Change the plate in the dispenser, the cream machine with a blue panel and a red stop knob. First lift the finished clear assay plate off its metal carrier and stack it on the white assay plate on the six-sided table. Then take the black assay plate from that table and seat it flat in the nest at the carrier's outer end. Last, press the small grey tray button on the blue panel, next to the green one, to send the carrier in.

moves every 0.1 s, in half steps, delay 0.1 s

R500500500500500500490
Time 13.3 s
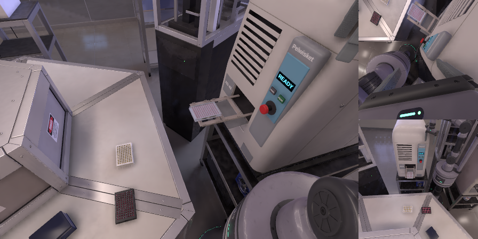C549 R590549350499600500545501589110e577493272

R489504506
R469510515
R444516529
R421522543
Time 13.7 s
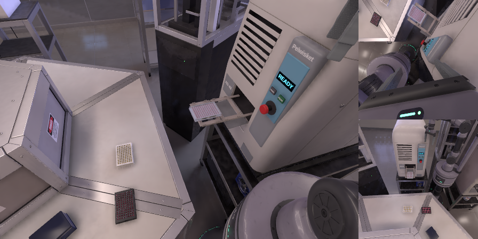C549 R586550352500600499545501589100e577493273

R409526555499494504500
R404530564501486506500
R402536570500472512500
R404542575499456516500
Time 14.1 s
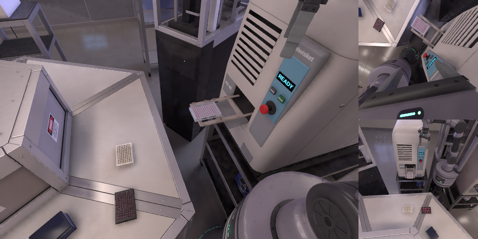C549 R566556364499600498538502592100e576494284

R409544580501446520500
R415546583502444523500
R419552581506444523500
R422562576508446524500
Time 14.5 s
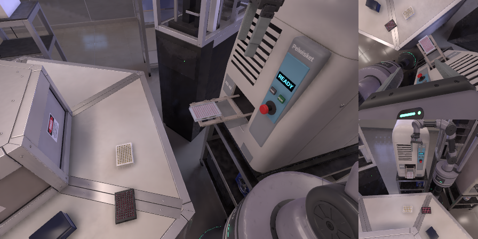C549 R546566381487599493499507600100e571500304

R434566562507456519500
R450566544506470513500
R467556529507484509500
R479540515
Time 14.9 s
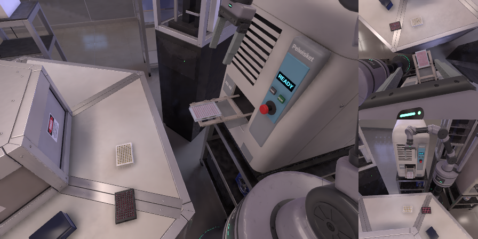C549 R533581393478597491469502595100e566510321

R491524507
R497508504502500502500
R500500502
hold
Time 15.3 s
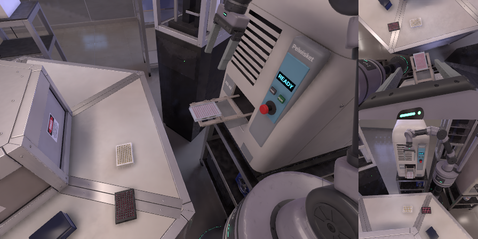C549 R531584394477597491468501595100e565510322

hold
R500504500
R500512500e500510500
R500522500e500524500
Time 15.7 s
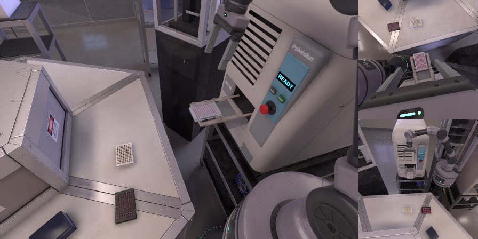C549 R531585394477597492468501595100e565511322

R500532500e500534500
R500540500e500538500
R500550500e500540500
R500548500e500540500
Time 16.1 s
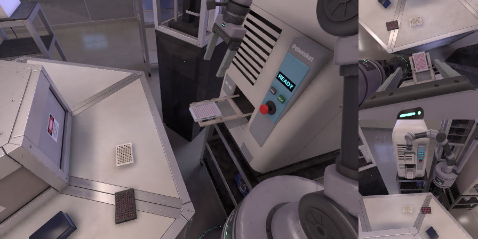C549 R531594394477597492468501595100e565519322

R500542500e500540500
R500540500e500540500
R500540500e500540500
R500538500e500540500
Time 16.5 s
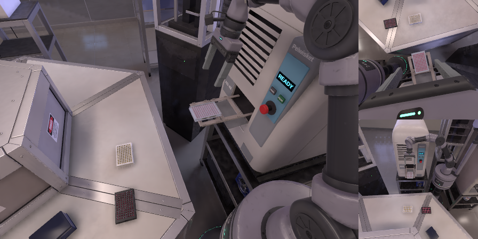C549 R531603394477597492468501595100e565526322

R500538500e500540500
R500538500e500540500
R500540500e500540500
R500542500e500540500
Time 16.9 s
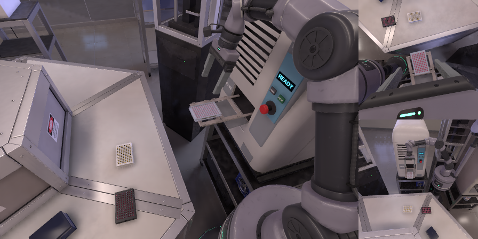C549 R531612394477597492468501595100e565537322

R500538500e500540500
R500538500e500540500
R500540500e500540500
R500540500e500540500
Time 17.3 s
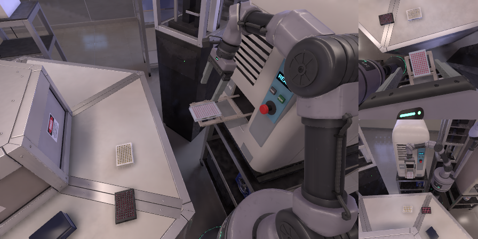C549 R531621394477597492468501595100e565546322

R500538500e500540500
R500538500e500540500
R500540500e500540500
R500538500e500540500
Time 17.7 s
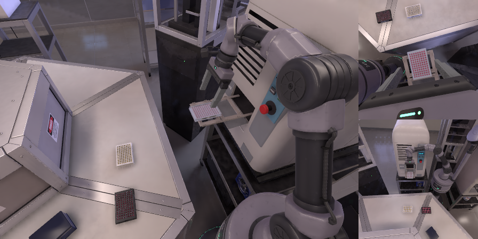C549 R531630394477597492468501595100e565554322

R500530500e500540498
R500518500e500528498
hold
hold
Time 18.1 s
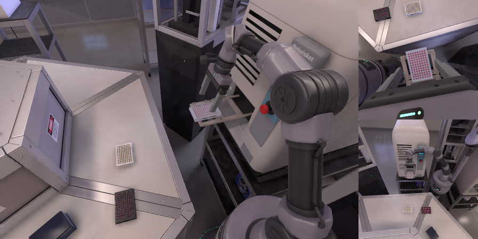C549 R531634394477597492468501595100e565560321

hold
hold
hold
R502524498
R502546498
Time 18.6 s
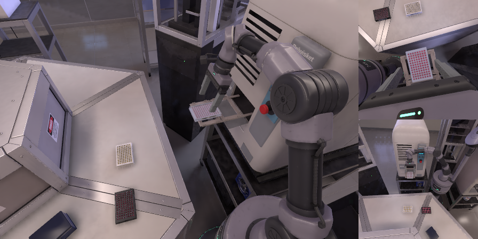C549 R531634394477597492468501595100e565560322

R500552498
R498546498
R498536500
R498526500
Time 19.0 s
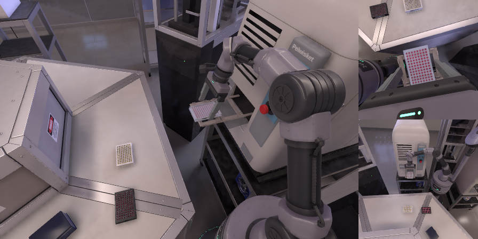C549 R531645393477597491468501595100e565561323

R500514500
R500504500
hold
R500500500500500500472
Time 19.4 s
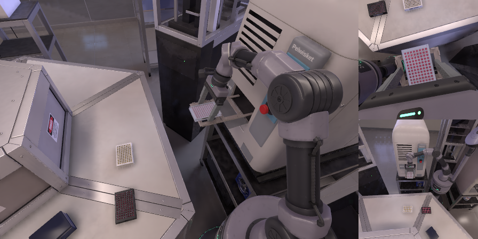C549 R531648393477597492468501595100e565562323

R500500500
hold
hold
hold
hold
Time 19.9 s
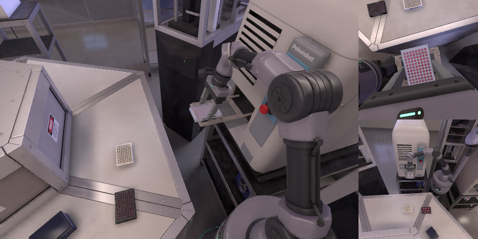C549 R531648393477597492468501595081e565562323

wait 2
R500486502
R496470501
R480464497
R459466491500504500500
R426478483500514500500
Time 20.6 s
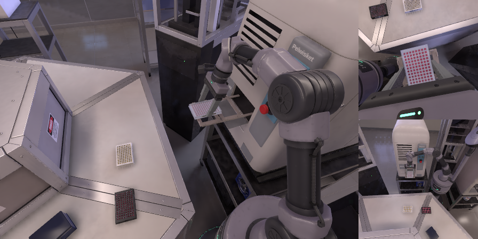C549 R529643393477597492469501595081e564561322

R401492475500526500500
R391500473500542500500
R389508475500554502500
R394524479502560502500
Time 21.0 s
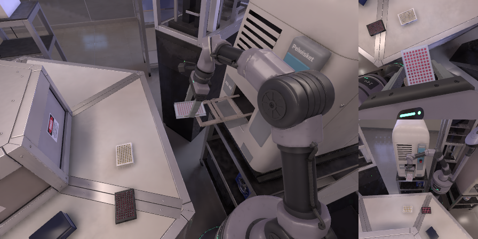C549 R507640388477597498494501600081e555560317

R400542482502562502500
R409556484502562502500
R419564486502562502500
R424570485502564502500
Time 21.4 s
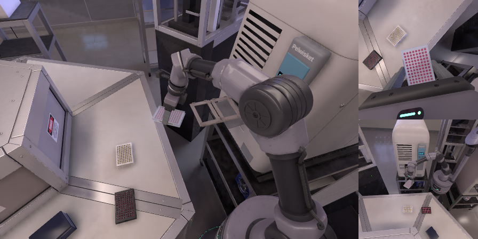C549 R486650384479597509540501592081e544563315

R422576482502564502500
R422582482502562502500
R422586484502562502500
R422586484502560502500
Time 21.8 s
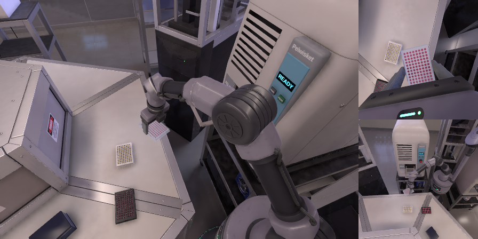C549 R470667380485597518578500563081e530573316

R420584482504556503500
R427578479504542503500
R439568479502526502500
R455550488502514502500
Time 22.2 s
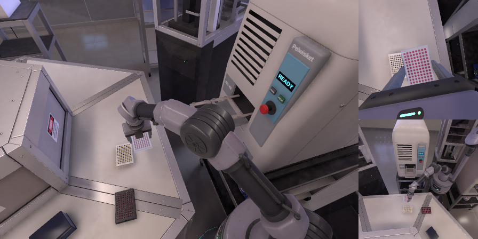C549 R454685376493597523595500530081e515589316

R470532497
R486516502
hold
hold
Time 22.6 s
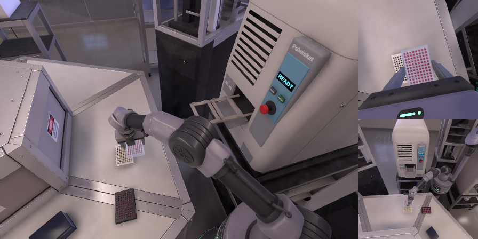C549 R448691375493597524596500527081e513594317

hold
R479508494
R455518488
R440532485
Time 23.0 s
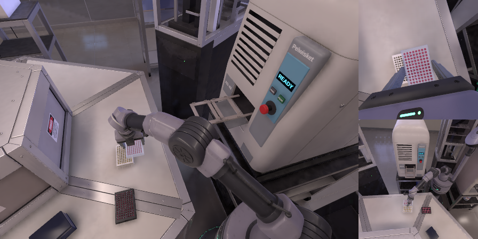C549 R445692374493597524596500526081e510599316

R440542485500498502500
R457542490
R476538496
R490530500
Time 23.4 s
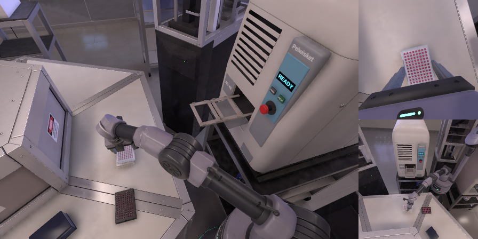C549 R435700372493597523596500527081e504615316

R496522501
R500512502
hold
hold
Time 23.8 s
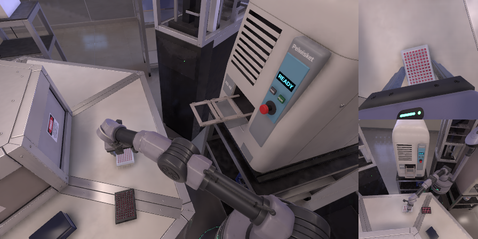C549 R434704372492597524596501527081e504617316

R500500500500500500520
hold
hold
hold
hold
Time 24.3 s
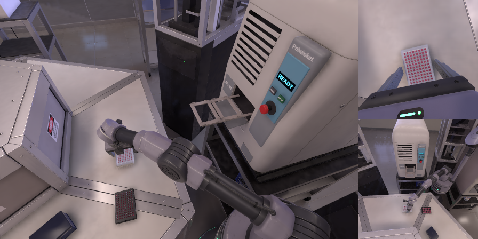C549 R434704372492597524596501527101e504617316

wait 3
R498480498
R499460496
R503448484
R506444467498500500500
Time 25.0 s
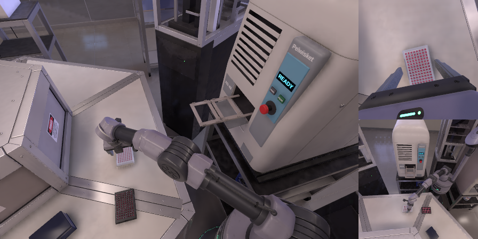C549 R434699371492597524596501527101e505610314

R516454430492500497500
R526470397489500496500
R532486376485502495500
R536496364481502493500
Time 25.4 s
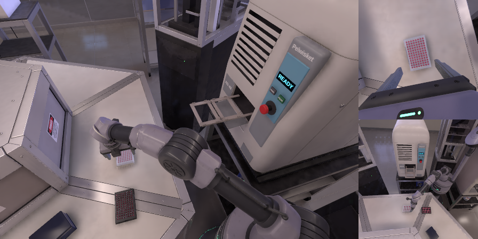C549 R437690357493598520596501528101e507596309

R535504358479500492500
R533510358479500492500
R529516371481502493500
R523522392485502495500
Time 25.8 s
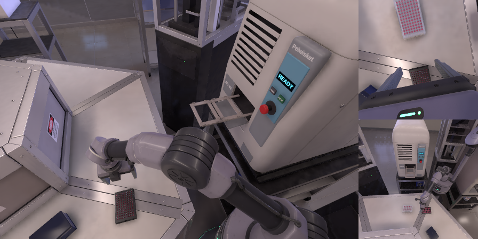C549 R445691324497600506596501527101e510581295

R517522428490500496500
R511516457
R505510481
hold
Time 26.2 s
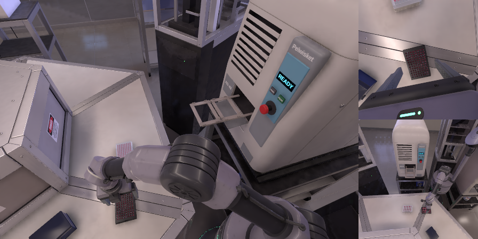C549 R448695311499600501596501526101e510580291

R500502500498500500500
R500500500
R498504500
R498520500
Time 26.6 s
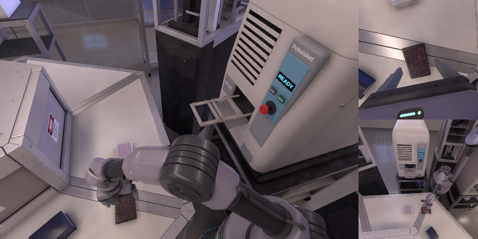C549 R448695310499600500596501526101e509580291

R496540499
R498550500500498500500
R502548500
R504538501
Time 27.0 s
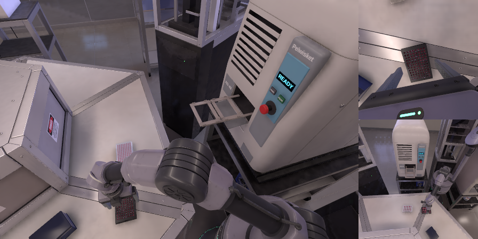C549 R447703310500600500596500527101e507584292

R502528502
R500514502
hold
hold
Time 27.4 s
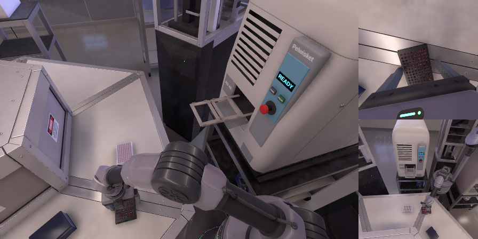C549 R448709310500600500596500527101e505588293

R500500500500500500472
hold
hold
hold
hold
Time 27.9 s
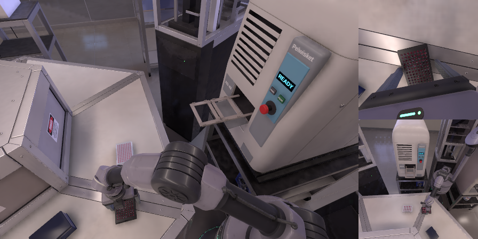C549 R448709310499600500596501527081e505588293

hold
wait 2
R500484502
R501462504
R504436511
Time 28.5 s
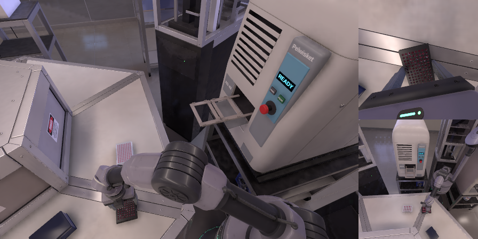C549 R448708311499600500596501527081e505587293

R511414520
R534404538
R557404555
R573410568
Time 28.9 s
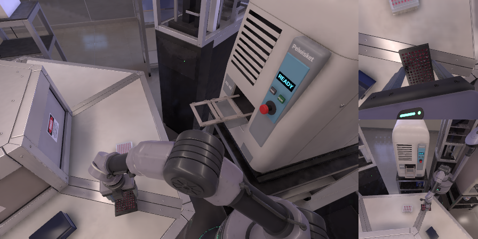C549 R453688317498600500596502527081e517572295

R578418575500498498500
R578424575
R579426573501498496500
R583428573
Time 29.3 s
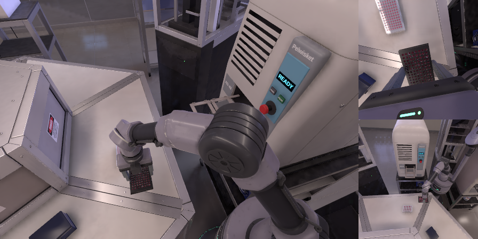C549 R469670333497600500596502528081e532561298

R585426574
R585422574501498496500
R583420573
R580424575
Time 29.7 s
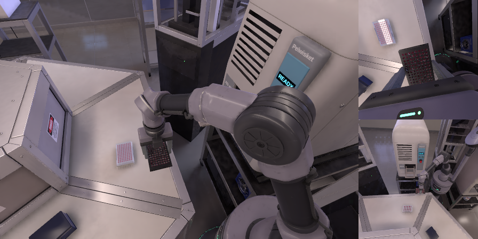C549 R485656346498600500595502530081e543556300

R580432579
R582444587500498498500
R583456592
R589474595
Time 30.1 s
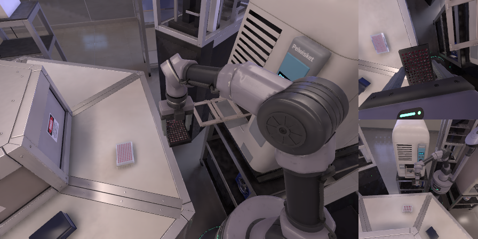C549 R505640366498600500595502531081e553554305

R591488597
R591500597
R584512590
R565524568502498498500
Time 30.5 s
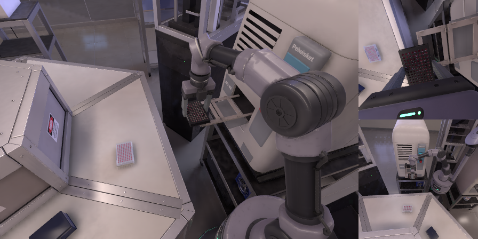C549 R524638386498600499595502531081e558558316

R545532544
R524526523
R509518508
R502514500
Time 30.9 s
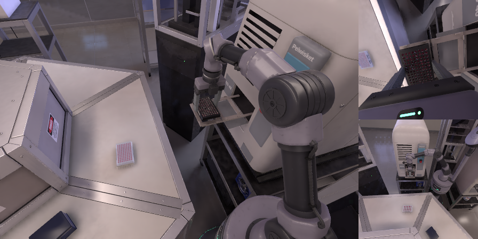C549 R532643395499600500595501532081e559561321

R500512500
R500510502
R500510500
hold
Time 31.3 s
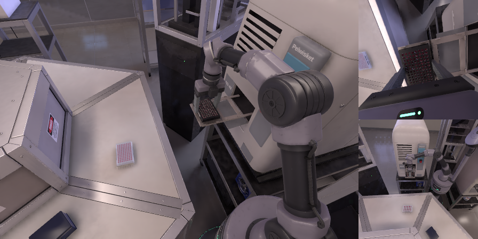C549 R532646395499600500595501532081e559561321

hold
hold
R502502502
R502504502
R502508500
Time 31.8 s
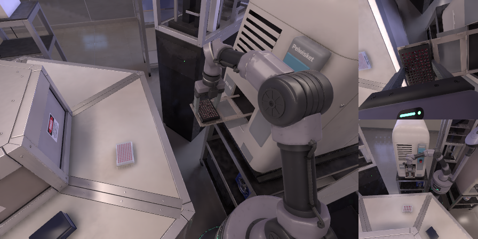C549 R532647395499600500595501532081e559561321

R500512498
R500510500
R500510500
hold
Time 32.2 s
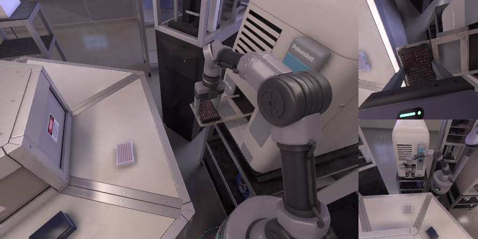C549 R532648395500600501595500532081e559561321

R500510500
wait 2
R498504502
R495498503
R495496503
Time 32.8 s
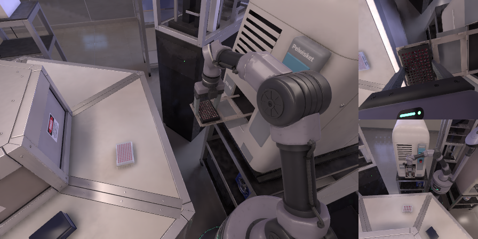C549 R532648395499600500595501532081e559562321

hold
R500502500
R500508500
R498508500
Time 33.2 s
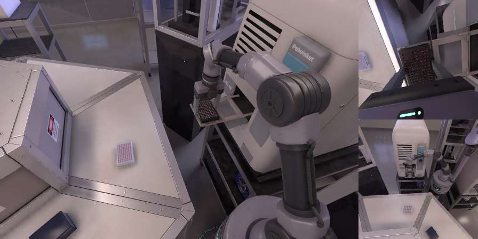C549 R532648395499600500595501532081e559562322

R498506500
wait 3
R500502500500500500518
hold
hold
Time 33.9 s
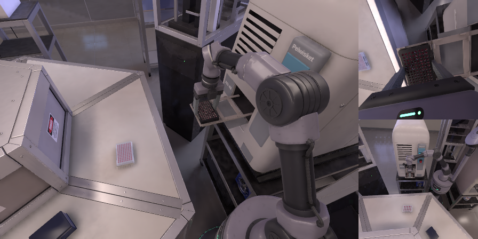C549 R532649395499600500595501532081e559562322

hold
hold
hold
hold
hold
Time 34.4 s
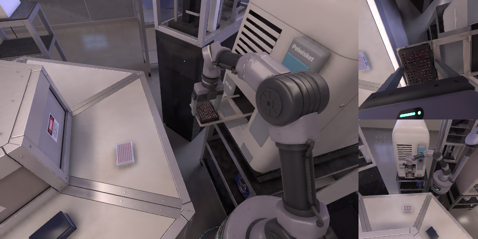C549 R532649395499600500595501532099e559562322

R498482500
R498460498500500498460
R508438489501500494460
R522420477504500487460
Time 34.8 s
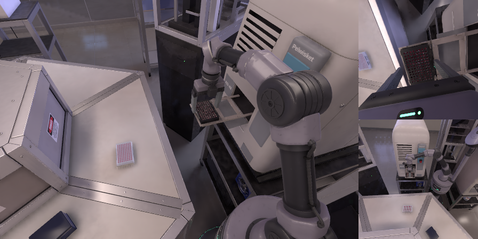C549 R532641394501600501595499532099e559560319

R544410459510500467500
R563408444515502448460
R568410439517502438460
R572412437518500434460
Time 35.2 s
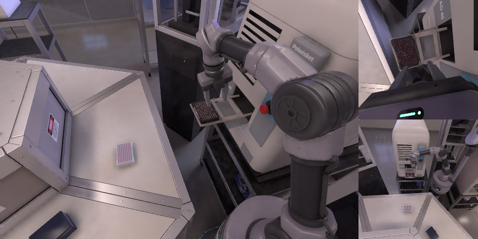C549 R542624385526596511591472530059e559554309

R580416439518502434460
R589422442517502438460
R594440460512502453467
R591460477505502472500
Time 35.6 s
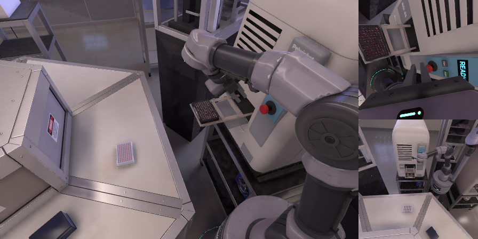C549 R560607373564574523570432523004e561548294

R570480496500502486500
R544492506
R521498506
hold
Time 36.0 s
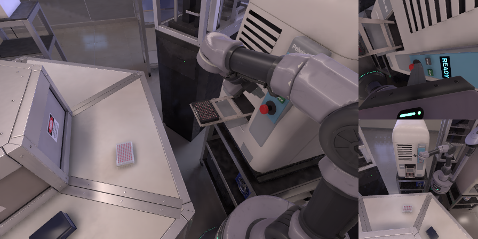C549 R573603372570568524564427521000e567546288

hold
hold
R515504507
R530508513
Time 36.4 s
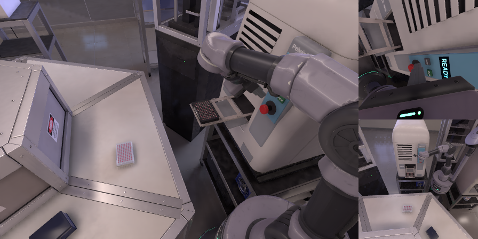C549 R574603373570567523564426521000e567546289

R532506514
R526500513
R521498508
R517500505
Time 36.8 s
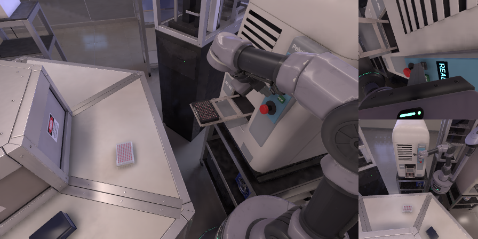C549 R580604375570568523564426521000e568546289

R512500502
R508500501
R508500501
hold
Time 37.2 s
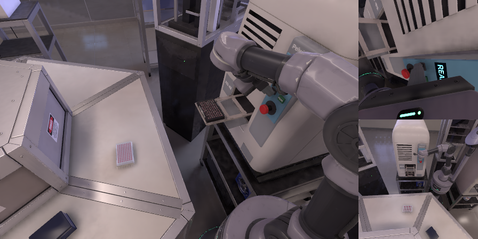C549 R582604376570568523564426521000e569545289

hold
R489498494
R468494486500500500540
R437488477500500500540
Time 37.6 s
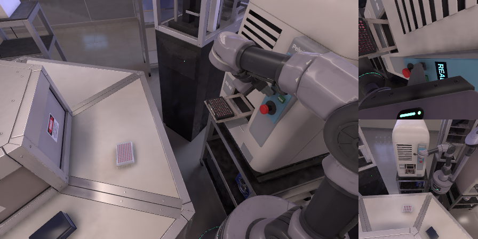C549 R580603375570568523564426521000e569545289

R416486471500500498540
R413486473500500500540
R427486479500502500540
R448488483498502500540
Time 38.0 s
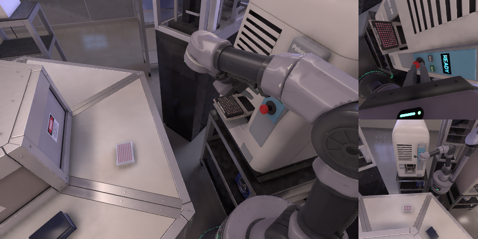C549 R561599368570567524564426521034e563546290

R466492488498500502540
R483496493500500502540
R494498497500500500537
hold
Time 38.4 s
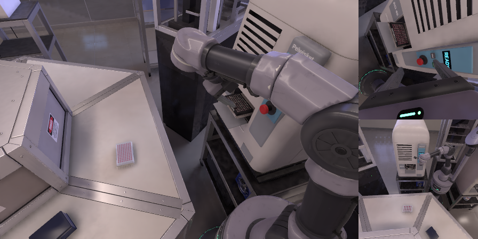C549 R557598367570567524564426521110e561547290

hold
hold
hold
hold
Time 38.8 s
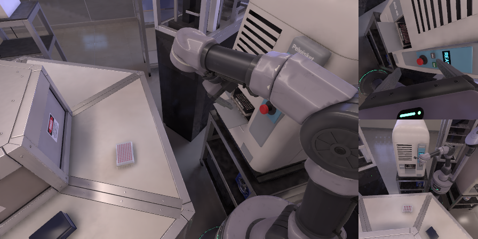C549 R557598367570567524564426521110e561547290

hold
hold
hold
hold
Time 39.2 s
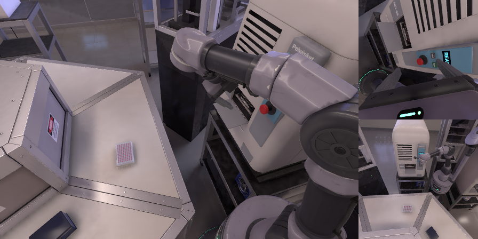C549 R556598367570567524564426521110e561547290

hold
hold
hold
hold
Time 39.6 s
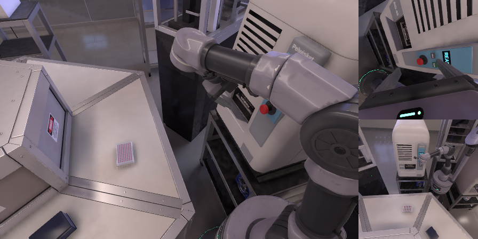C549 R556598367570567524564426521110e561547290

hold
hold
hold
hold
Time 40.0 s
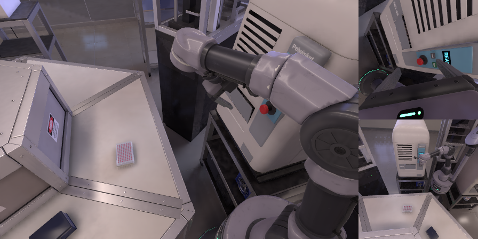C549 R556598367570567524564426521110e561547290

hold
hold
hold
hold
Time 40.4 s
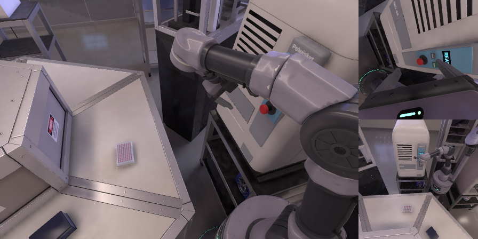C549 R556598367570567524564426521110e561547290

hold
hold
hold
hold
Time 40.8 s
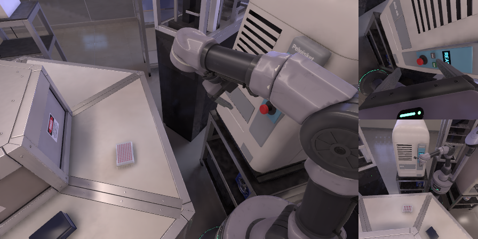C549 R556598367570567524564426521110e561547290

hold
hold
hold
hold
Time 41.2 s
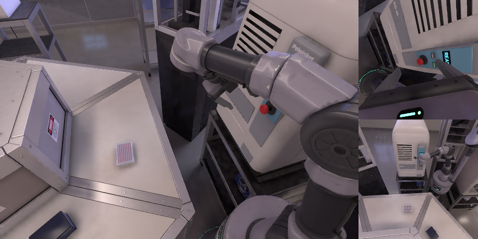C549 R556598367570567524564426521110e561547290

done
